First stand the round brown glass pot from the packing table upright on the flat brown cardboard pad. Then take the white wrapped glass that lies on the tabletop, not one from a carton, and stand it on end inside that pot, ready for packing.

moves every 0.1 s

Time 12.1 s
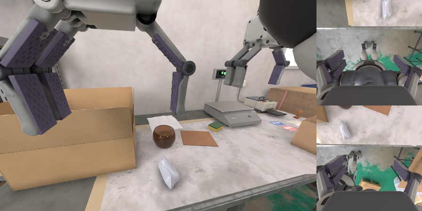C521 R563509319500600500598500520120e529484270 L490512277500600500598500520120e435481250

hold
R500501500
R500504501498501499500
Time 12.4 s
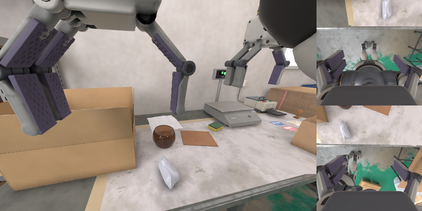C521 R563509319500600500598500520120e529484270 L490512277500600500598500520120e435481250

R501510503495503498500e501502504
R502517505492506496500e502503506
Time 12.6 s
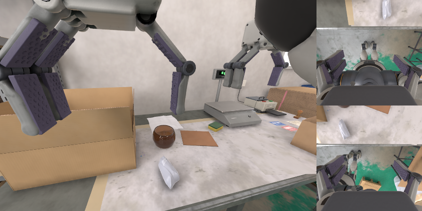C521 R563511319501600497598499518120e530485271 L490512277500600500598500520120e435482250

R502524507490508493500e503504507
R501530509489509490500e503507509
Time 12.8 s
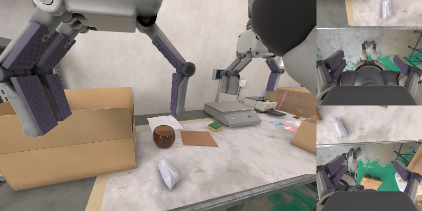C521 R563516321505599490599496513120e530486272 L490512278500600500598500520120e435482250

R501534511488509488500e503508511
R500537513489509486500e503509513
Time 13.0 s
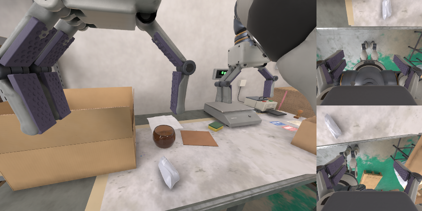C521 R564522323512598481599489507120e531487275 L490511277500600500598500520120e435481250

R498539516491507483500e503510514
R495542519493506481500e503512514
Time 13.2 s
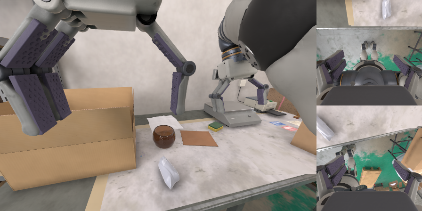C521 R563530325521594473598479503120e531489278 L490512277500600500598500520120e435482250

R491541522497504480500e503512514
R486541526502501481500e502512513
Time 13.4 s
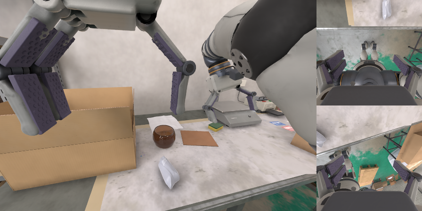C521 R562538330533589469594465501120e532492281 L490512277500600500598500520120e435481250

R480540530508499483500e502512512
R473537533513498486500e502511511
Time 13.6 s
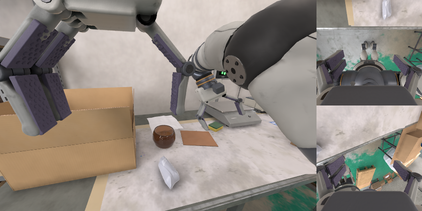C521 R559546335544585472589454500120e533495284 L490512278500600500598500520120e435482250

R466534534517497490500e502511510
R460530535520496495500e503510509
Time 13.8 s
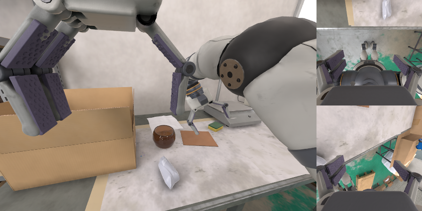C521 R552553342552584482584447496120e533498286 L490512278500600500598500520120e435482250

R455525535522496500500e503509508
R451518534524497505500e503507507
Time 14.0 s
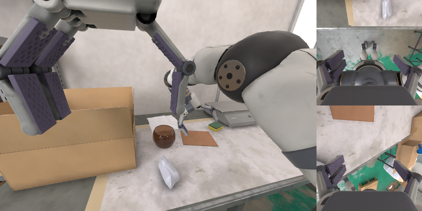C521 R544558349554584495584446490120e533500288 L490511277500600500598500520120e435481250

R450512530523499508500e504506505
R451508527522500511500e504505505
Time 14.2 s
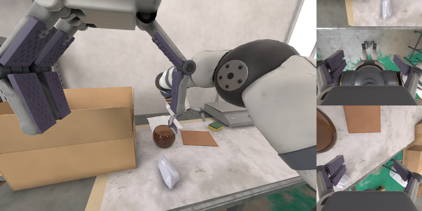C521 R536560354551586506585450484120e533502289 L490511277500600500598500520120e435482250

R456502523520500512500e504502504
R461500520517501512500e504502503
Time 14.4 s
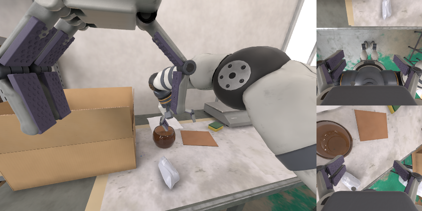C521 R525562360544588520589461476120e534503290 L490511277500600500598500520120e435481250

R468497515513501511500e504502503
R475496512510501509500
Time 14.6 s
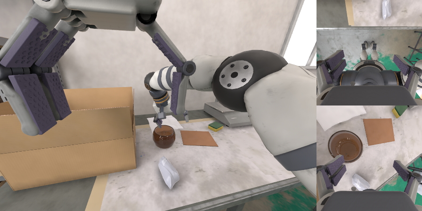C521 R520561362539588527591468472120e534504291 L490512277500600500598500520120e435481250

R484499507507500506500e504501501
R492497504504500504500
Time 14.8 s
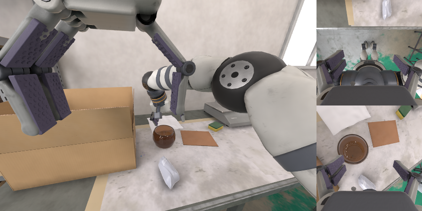C521 R514561365534588533592476469120e534504291 L490511277500600500598500520120e435481250

R498499501
hold
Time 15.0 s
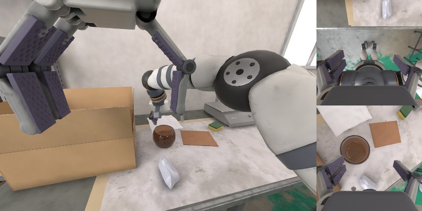C521 R514560365533588534592478469120e535504291 L490511277500600500598500520120e435481250

hold
R503508503500500500460
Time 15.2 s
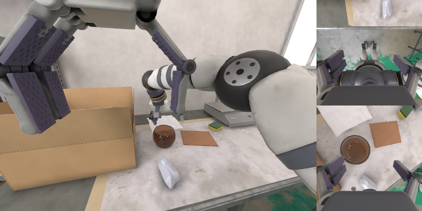C521 R514560365532588534593478469120e535504291 L490511277500600500598500520120e435481250

R506515506500500500460
R510525510500499499460
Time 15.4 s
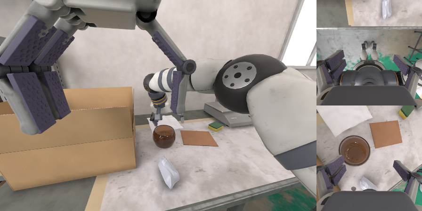C521 R515564366532588534592478469120e535505292 L490511277500600500598500520120e435481250

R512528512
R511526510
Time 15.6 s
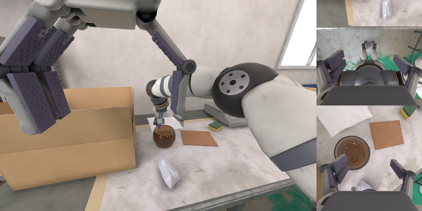C521 R518570369533588534592477470097e536508294 L490511277500600500598500520120e435481250

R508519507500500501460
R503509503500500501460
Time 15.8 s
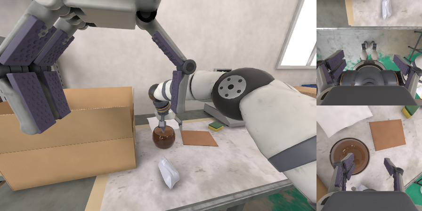C521 R519573370533588534593477470080e537510295 L490511277500600500598500520120e435481250

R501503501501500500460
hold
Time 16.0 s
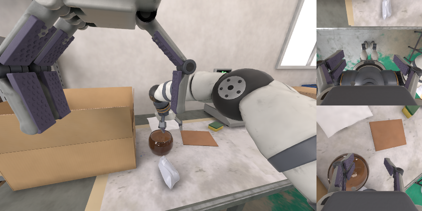C521 R519573370533588534593477470079e537510295 L490511277500600500598500520120e435481250

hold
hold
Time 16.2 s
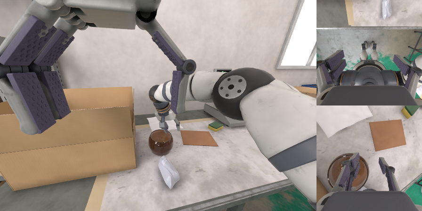C521 R519573370533588534593477469042e537510295 L490511277500600500598500520120e435481250

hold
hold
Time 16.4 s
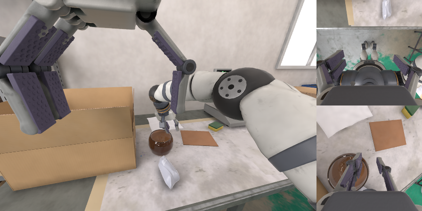C521 R519573370533588534593477469040e537510295 L490511277500600500598500520120e435481250

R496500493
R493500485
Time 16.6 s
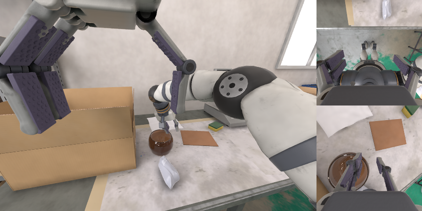C521 R518573368533588534593478469040e537509295 L490511277500600500598500520120e435481250

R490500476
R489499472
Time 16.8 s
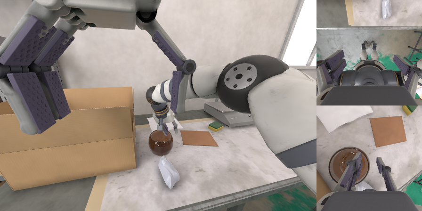C521 R516573364533588535593478470040e537505293 L490511277500600500598500520120e435481250

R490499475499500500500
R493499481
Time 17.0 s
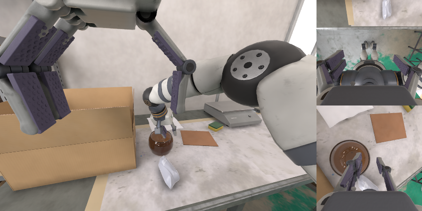C521 R515573359533588535593477470040e537501290 L490511277500600500598500520120e435481250

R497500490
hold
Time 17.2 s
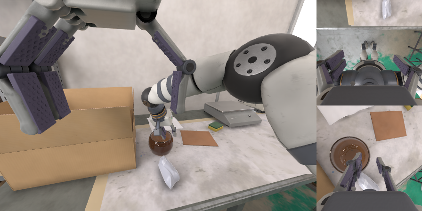C521 R514573357533588535593477470040e537500289 L490511277500600500598500520120e435481250

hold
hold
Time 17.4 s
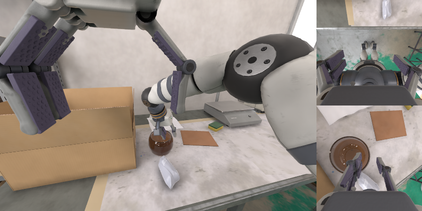C521 R514573357533588534593477470040e537500289 L490511277500600500598500520120e435481250

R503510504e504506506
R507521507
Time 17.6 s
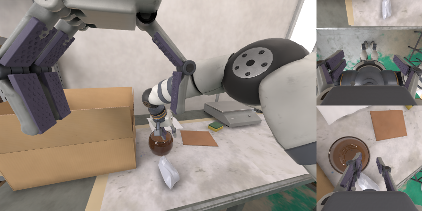C521 R515576358533588534593477470040e537501290 L490512277500600500598500520120e435482250

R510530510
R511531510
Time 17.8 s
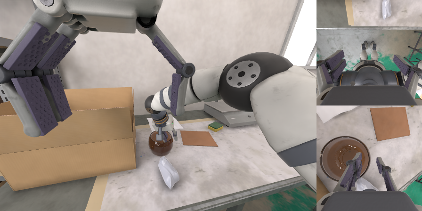C521 R517582360533588534592477470040e537504292 L490512278500600500598500520120e435482250

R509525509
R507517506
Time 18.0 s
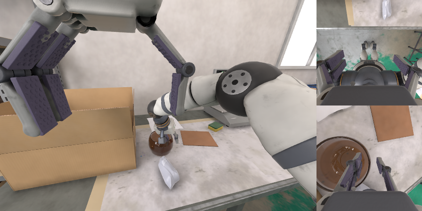C521 R519587362533588534592477470040e538507294 L490512278500600500598500520120e435482250

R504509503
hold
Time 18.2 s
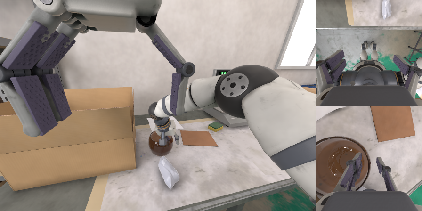C521 R519588362533588534593477470040e538509295 L490512278500600500598500520120e435482250

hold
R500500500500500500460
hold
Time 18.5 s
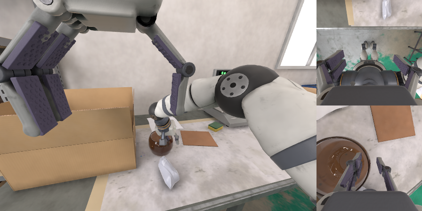C521 R519588362533588534593477470040e538509295 L490512278500600500598500520120e435482250

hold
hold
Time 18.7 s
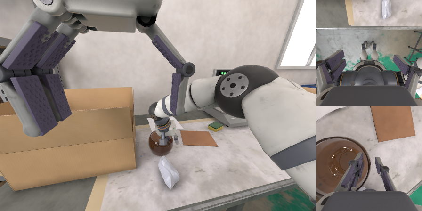C521 R519588362533588534593477470022e538509295 L490512278500600500598500520120e435482250

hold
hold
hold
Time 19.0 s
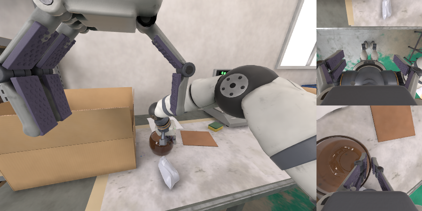C521 R519588362533588534592477470012e538509295 L490512278500600500598500520120e435482250

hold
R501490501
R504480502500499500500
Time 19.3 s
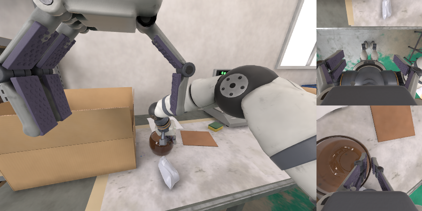C521 R519588362533588534592477470012e538508295 L490512278500600500598500520120e435482250

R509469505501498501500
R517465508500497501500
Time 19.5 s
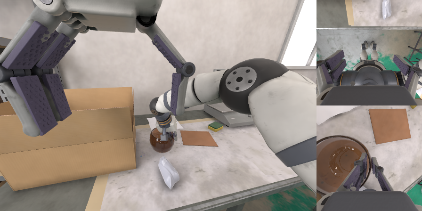C521 R521582363533588534593477471012e540506294 L490512278500600500598500520120e435482250

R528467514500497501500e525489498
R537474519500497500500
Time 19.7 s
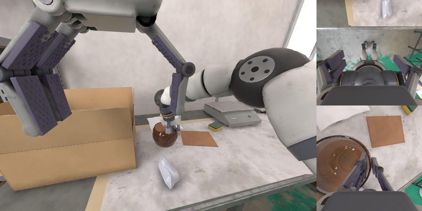C521 R526575366531588535594477474012e544503293 L490512278500600500598500520120e435482250

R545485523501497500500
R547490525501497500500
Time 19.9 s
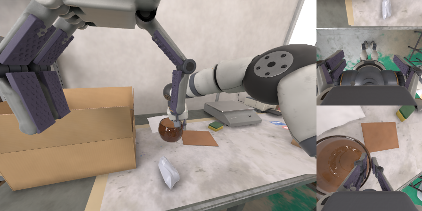C521 R534571370530588536594477476012e550502293 L490511277500600500598500520120e435481250

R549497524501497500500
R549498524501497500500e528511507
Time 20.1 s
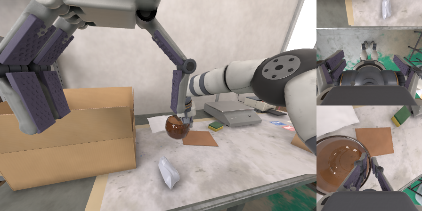C521 R544570374530589536595477478012e555504294 L490511277500600500598500520120e435481250

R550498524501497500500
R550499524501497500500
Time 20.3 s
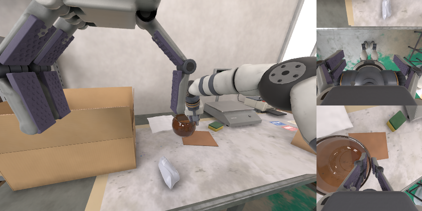C521 R554570379529589536595477480012e561507296 L490511277500600500598500520120e435481250

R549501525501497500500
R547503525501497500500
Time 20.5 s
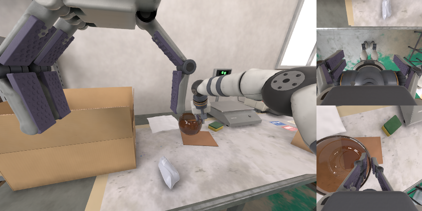C521 R564570384528589537596478482012e564511298 L490511277500600500598500520120e435481250

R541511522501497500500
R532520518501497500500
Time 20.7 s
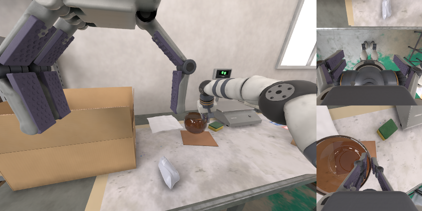C521 R573572388527589537596478484012e566517300 L490511277500600500598500520120e435481250

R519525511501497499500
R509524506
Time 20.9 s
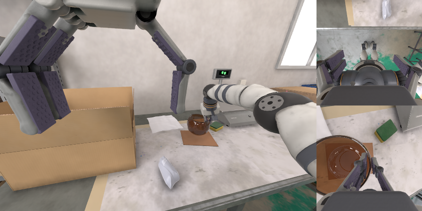C521 R577577391527589538596477486012e567522301 L490511277500600500598500520120e435481250

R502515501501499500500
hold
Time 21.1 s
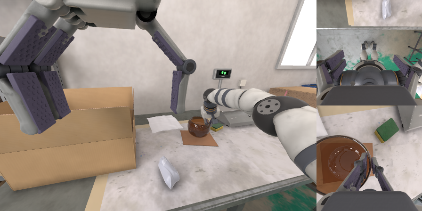C521 R578581391527588539596477486012e567524302 L490511277500600500598500520120e435481250

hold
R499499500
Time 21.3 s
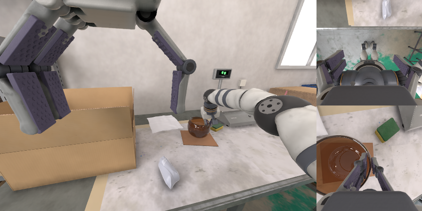C521 R578581391527588539596477486012e568523302 L490511277500600500598500520120e435481250

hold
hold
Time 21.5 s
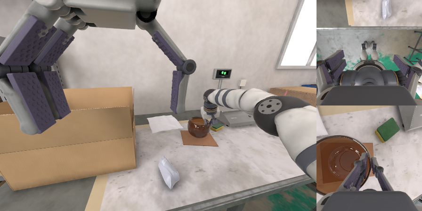C521 R578581391527588539596477486012e567523302 L490511277500600500598500520120e435481250

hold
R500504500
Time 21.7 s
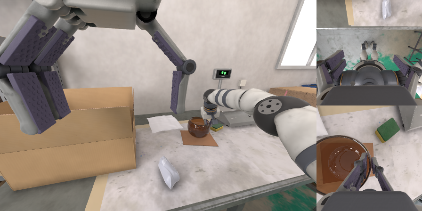C521 R578581391527588539596477486012e567523302 L490511277500600500598500520120e435481250

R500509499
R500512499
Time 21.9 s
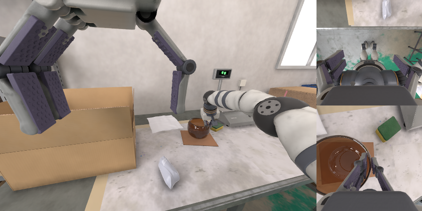C521 R578583391527588539596477486012e568524302 L490511277500600500598500520120e435481250

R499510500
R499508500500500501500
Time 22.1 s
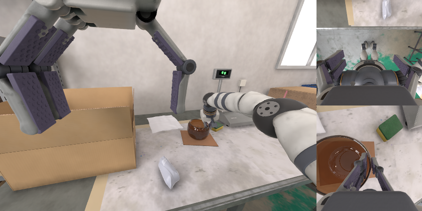C521 R578586391527588539596477486012e568525302 L490511277500600500598500520120e435481250

R499506500500500501526
R500503499
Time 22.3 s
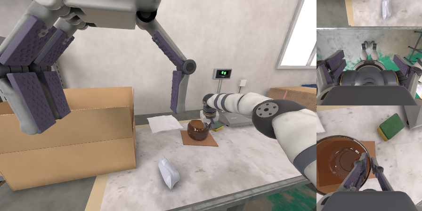C521 R578587391526588539596477486012e568525302 L490511277500600500598500520120e435481250

hold
hold
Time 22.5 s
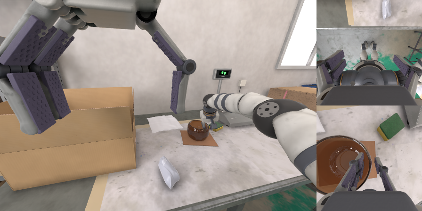C521 R578587391526588539596478486037e568525302 L490511277500600500598500520120e435481250

R500500500500500500500
hold
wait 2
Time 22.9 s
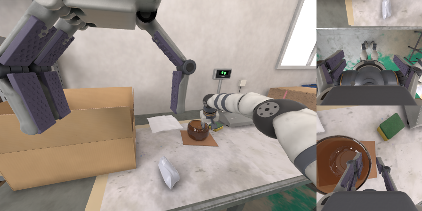C521 R578587391526588539596478486038e568525302 L490511277500600500598500520120e435481250

R498491496
R495482492
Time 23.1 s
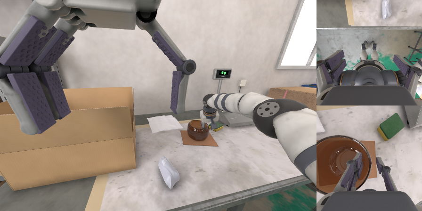C521 R578586390526588539596477486038e568524302 L490511277500600500598500520120e435481250

R492470488497497500500
R489465485493494500540e504481493
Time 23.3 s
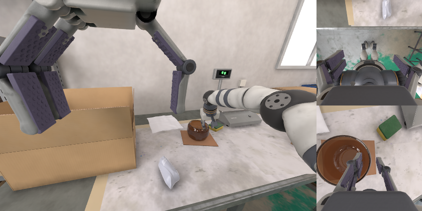C521 R576580389526589539597477488038e569519300 L490511277500600500598500520120e435481250

R479465480490491501540
R469470475489490501540
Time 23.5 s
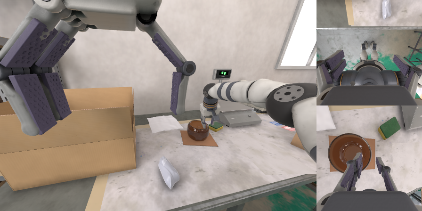C521 R573574385523591535597477494038e570515299 L490512278500600500598500520120e435481250

R459479471488489500540
R454486470487489500540
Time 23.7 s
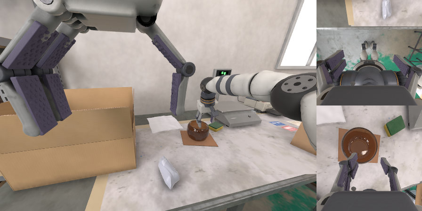C521 R565569380521593530597477504074e569511297 L490512278500600500598500520120e435482250

R452493471486489501518
R451497472486489501500
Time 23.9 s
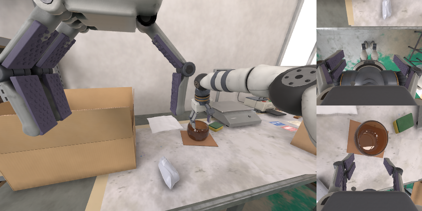C521 R556567374519595523597478513078e565508296 L490512278500600500598500520120e435482250

R450502471487489501500
R450505471487489501500
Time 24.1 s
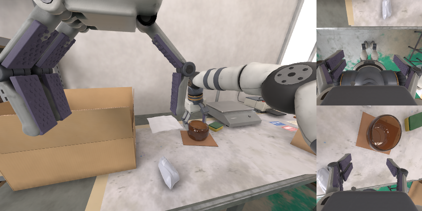C521 R546567369517597517596480522092e561507296 L490512278500600500598500520120e435482250

R451508471487489501500
R451510471486488501500e476510505
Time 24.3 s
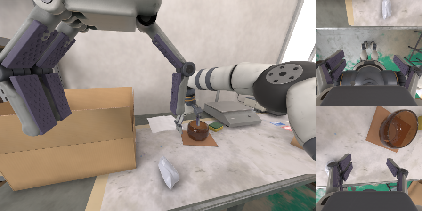C521 R537568363515598510594482530092e557507297 L490512278500600500598500520120e435482250

R451513471486488501500
R452514472487489501500
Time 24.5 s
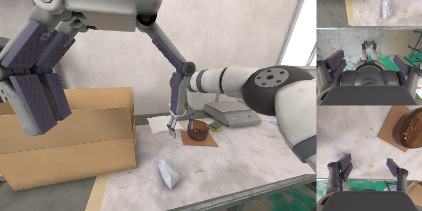C521 R527570358515599502591486539092e552509298 L490512278500600500598500520120e435482250

R453517474487489501500
R454519475487489501500
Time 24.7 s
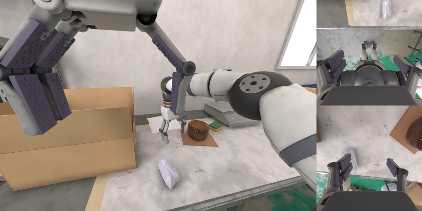C521 R518573353514599495588490547092e545512298 L490512277500600500598500520120e435481250

R459520477489490501500
R465518480490491501500
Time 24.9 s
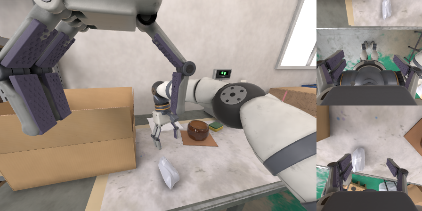C521 R509577348515598488584494554092e539517299 L490512277500600500598500520120e435481250

R473514484492493501500
R478510487494495501500
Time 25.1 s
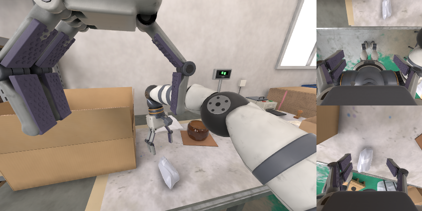C521 R505580345515598484582497558092e533522298 L490512277500600500598500520120e435482250

R488505493
hold
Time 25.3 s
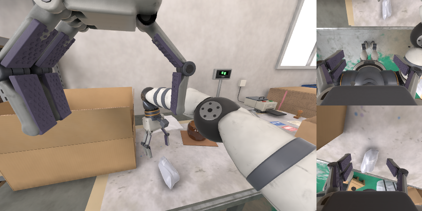C521 R501581343515597481580500560092e530523298 L490512277500600500598500520120e435481250

R500501500
hold
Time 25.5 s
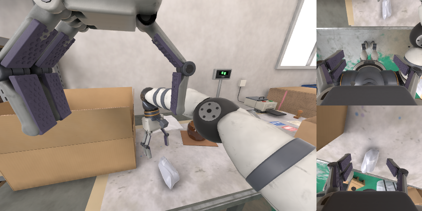C521 R501581343515597481580500560092e530523298 L490512277500600500598500520120e435482250

hold
R501510498
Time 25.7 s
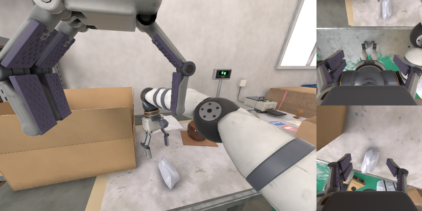C521 R501582343515597481580500560092e530523298 L490512278500600500598500520120e435482250

R502521496500501500500
R504530494
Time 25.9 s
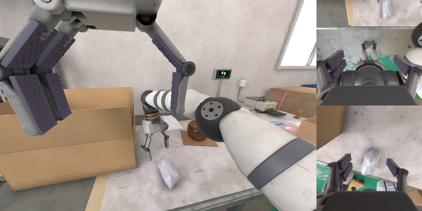C521 R501585342515597481580499560092e532523299 L490512278500600500598500520120e435482250

R504531493
R504528494500501500500
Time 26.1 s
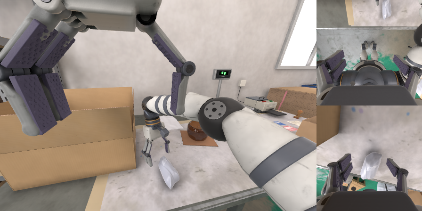C521 R501590341515597481580499560092e534524299 L490512278500600500598500520120e435482250

R503522496e509506503
R502514498
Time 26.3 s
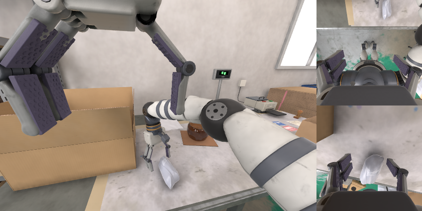C521 R502596340515597481581499559092e535525300 L490511277500600500598500520120e435481250

R502508498
R501502500
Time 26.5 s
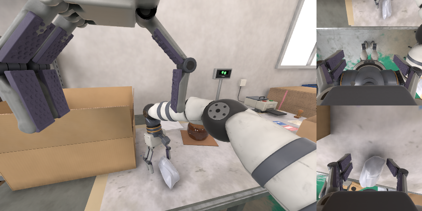C521 R503598339515597481581499559092e536525300 L490511277500600500598500520120e435481250

hold
hold
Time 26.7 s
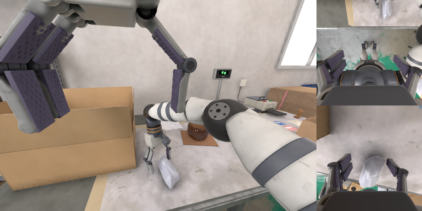C521 R503598339515597481581499559092e537525300 L490511277500600500598500520120e435481250

R500500500500500500460
R500500500500500500460
R500500500500500500460
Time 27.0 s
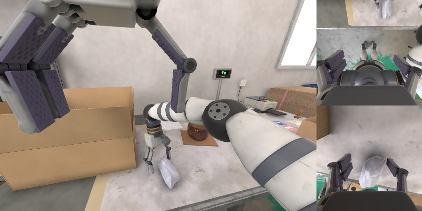C521 R503598339515597481581499559092e537525300 L490511277500600500598500520120e435481250

hold
hold
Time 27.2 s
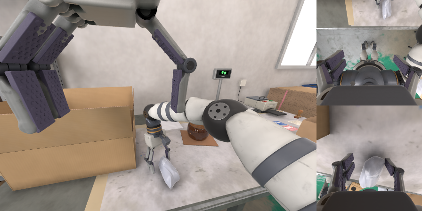C521 R503598339515597481581499559071e537525300 L490511277500600500598500520120e435481250

R500500500500500500460
R500500500500500500460
R500500500500500500490
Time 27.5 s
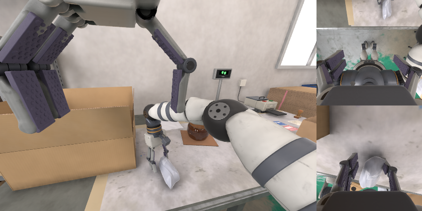C521 R503598339515597481581499559060e537525300 L490511277500600500598500520120e435481250

R500500500500500500490
R500500500500500500490
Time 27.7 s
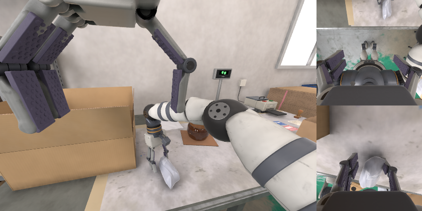C521 R503598339515597481581499559060e537525300 L490511277500600500598500520120e435481250

hold
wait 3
R501490500
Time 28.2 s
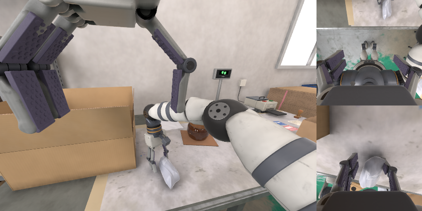C521 R503598339515597481581499559060e537525300 L490511277500600500598500520120e435481250

R503479502501500501500
R506468506505499505500
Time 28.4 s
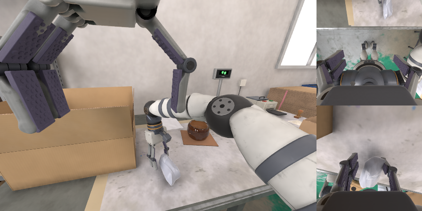C521 R504593340514597482581499559060e538522300 L490511277500600500598500520120e435481250

R509463509509499508500
R514458513513499511500
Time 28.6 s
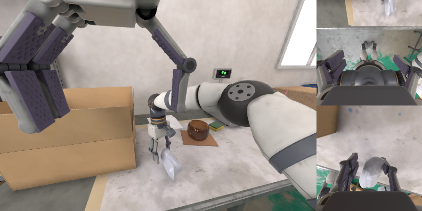C521 R505585342508599490580500560060e543515299 L490511277500600500598500520120e435481250

R519456516514499512500e548464489
R524456521515499513500
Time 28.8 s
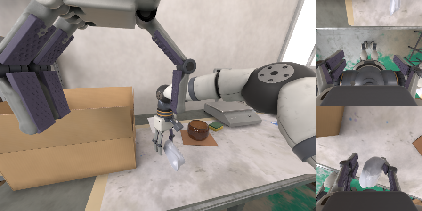C521 R510577345499600501580500560060e552508297 L490511277500600500598500520120e435482250

R528459525515499513500
R532463528515499513500
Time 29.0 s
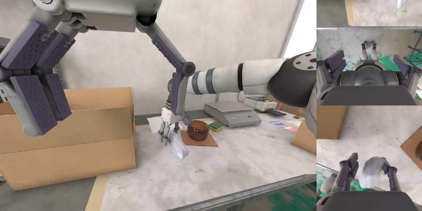C521 R515570350490599511579501561060e562503294 L490512278500600500598500520120e435482250

R535463530515499513500
R538466532515499513500
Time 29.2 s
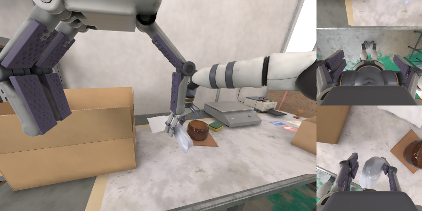C521 R522562356481596521579502562060e571501291 L490512278500600500598500520120e435482250

R540470534516499513500
R541474535516500512500
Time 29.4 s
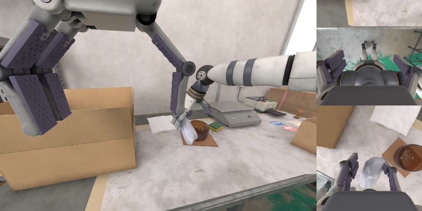C521 R530557363472591531578502563060e580502289 L490512278500600500598500520120e435482250

R541477535516500513500e539517491
R540479535517499513500
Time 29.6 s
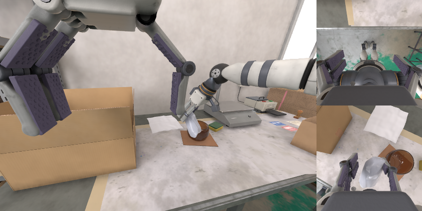C521 R538552370464584540577502563060e588505287 L490512278500600500598500520120e435482250

R539483534516499513500
R536487532516499513500
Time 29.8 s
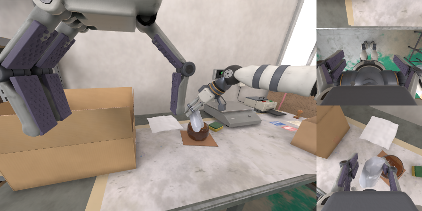C521 R546549377457576549576502564060e594510286 L490512278500600500598500520120e435482250

R534490530516500513500
R531492528517500513500
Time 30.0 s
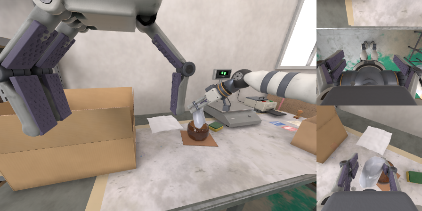C521 R553548382450566556576502565060e598514285 L490512278500600500598500520120e435482250

R529493526516499513500
R525497523516499513500
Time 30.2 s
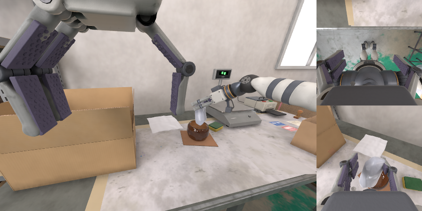C521 R558546387444555562575501566060e601520285 L490512278500600500598500520120e435482250

R521501519516499513500
R515504514516500512500
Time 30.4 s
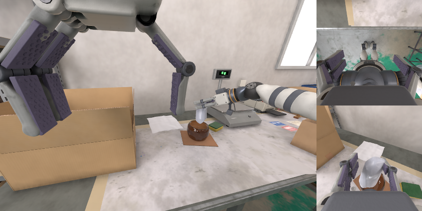C521 R562547391440543567575501566060e603526285 L490512278500600500598500520120e435482250

R510505509514500511500
R505505505511499509500
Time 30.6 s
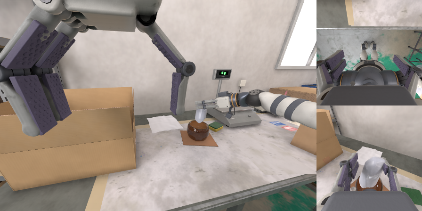C521 R564548393437532571575500566060e605531285 L490512278500600500598500520120e435482250

R502504502508499507500
R501502501505500504500
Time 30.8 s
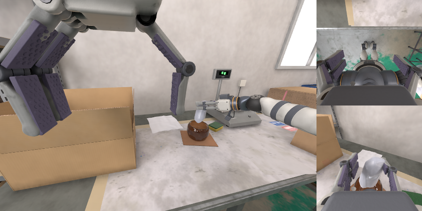C521 R565549393436526572574499567060e606535284 L490512278500600500598500520120e435482250

R500501500502500502500
hold
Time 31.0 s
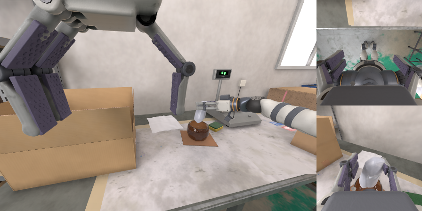C521 R565549393435525572574499567060e607536284 L490512278500600500598500520120e435482250

hold
hold
hold
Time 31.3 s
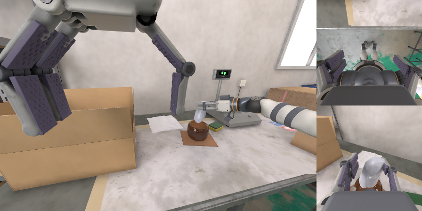C521 R565549393435525572574500567060e606536284 L490512278500600500598500520120e435482250

R499506499
R499514500
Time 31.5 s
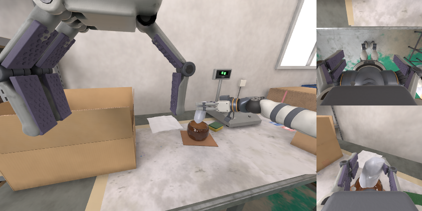C521 R564550393435525572574500567060e607536284 L490512278500600500598500520120e435482250

R500526500
R500535501
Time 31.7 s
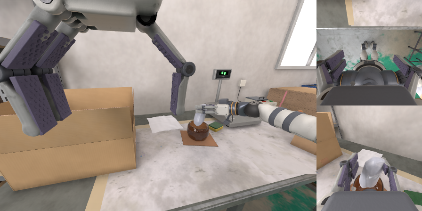C521 R564556393435525572574500567060e607538284 L490512278500600500598500520120e435482250

R499540500
R499540500
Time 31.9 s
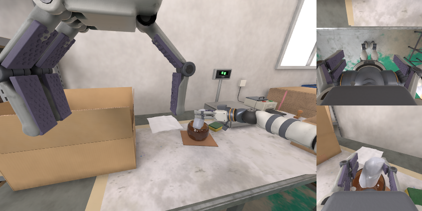C521 R564564393435525572574500567060e606542284 L490512278500600500598500520120e435482250

R500534500
R501529499
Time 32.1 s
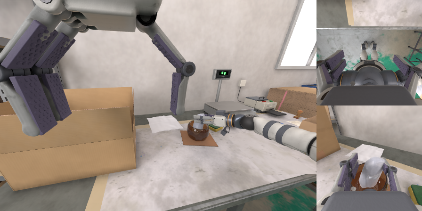C521 R564570393435524572574500567060e606546285 L490512278500600500598500520120e435482250

R502520499
R501515499
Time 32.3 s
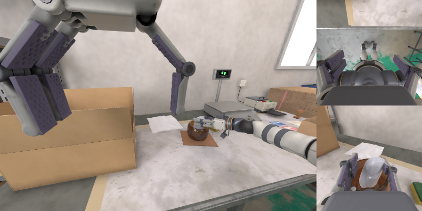C521 R564574393435524572574500567060e605548285 L490512278500600500598500520120e435482250

R500510500
R499506501
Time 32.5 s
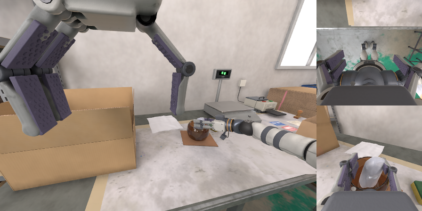C521 R564576393435525572574500567060e605549285 L490512278500600500598500520120e435482250

R500503500
R500500500
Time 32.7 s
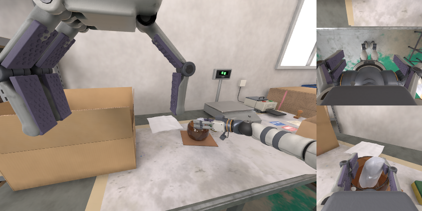C521 R564577393435524572574499567060e605550285 L490512278500600500598500520120e435482250

hold
hold
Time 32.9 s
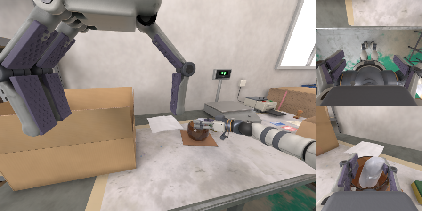C521 R564577393435525572574500567060e605550285 L490512278500600500598500520120e435482250

R500500500500500500515
R500500500500500500512
hold
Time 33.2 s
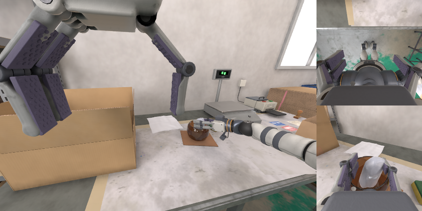C521 R564577393435525572574500567060e605550285 L490512278500600500598500520120e435482250

hold
hold
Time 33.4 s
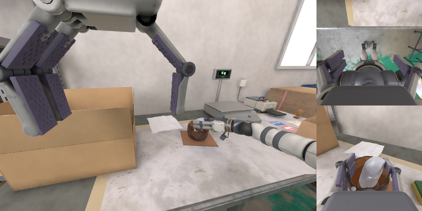C521 R564577393435525572574500567073e605550285 L490512278500600500598500520120e435482250

hold
R503498497
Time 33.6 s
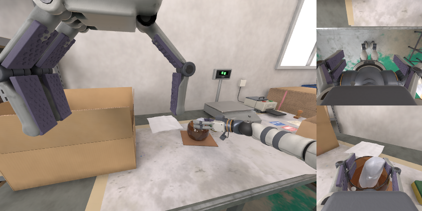C521 R564577393435525572574500567072e605550285 L490512278500600500598500520120e435482250

R507494492
R514489486
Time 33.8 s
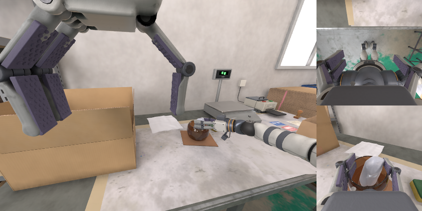C521 R566575391435525572575500567073e606549284 L490512278500600500598500520120e435482250

R519483481
R523477476
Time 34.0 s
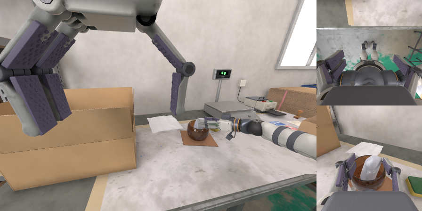C521 R570572387436525572575499566072e610547280 L490512278500600500598500520120e435482250

R525470473
R523466474500499500527
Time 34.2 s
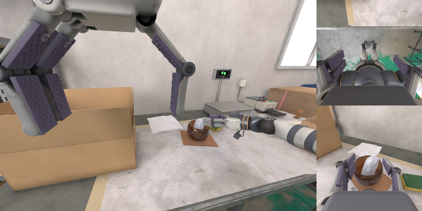C521 R575565382436525573575499566072e615544274 L490512278500600500598500520120e435482250

R519467479
R513471486
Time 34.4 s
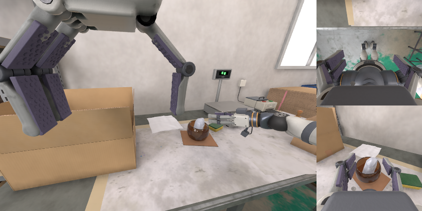C521 R578559378436525572575499567072e618541270 L490512278500600500598500520120e435482250

R508477491
R504485495
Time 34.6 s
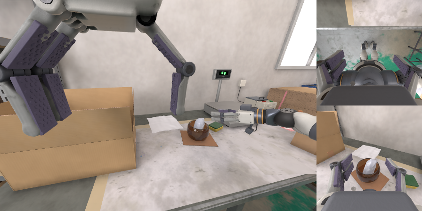C521 R580555376435525572574499567097e619540268 L490512278500600500598500520120e435482250

R502493497
hold
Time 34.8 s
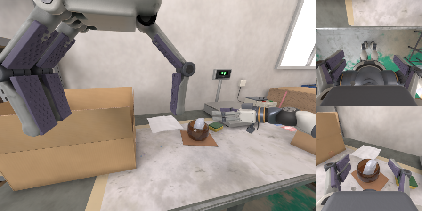C521 R580554376435525572574499567099e620540267 L490512278500600500598500520120e435482250

hold
hold
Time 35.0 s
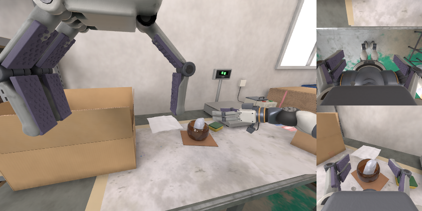C521 R580554376435525572574499567099e620540267 L490512278500600500598500520120e435482250

hold
hold
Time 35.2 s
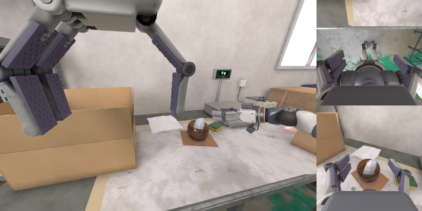C521 R580554376435525572574499567099e620540267 L490512278500600500598500520120e435482250

hold
hold
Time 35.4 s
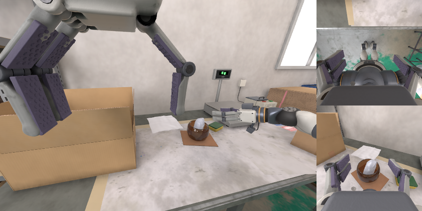C521 R580554376435525572574499567099e620540267 L490512278500600500598500520120e435482250

hold
hold
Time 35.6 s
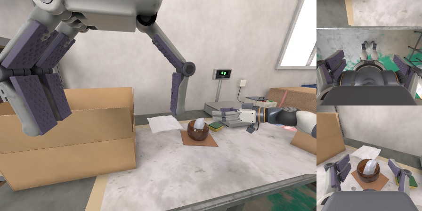C521 R580554376435525572574499567099e620540267 L490512278500600500598500520120e435482250

done
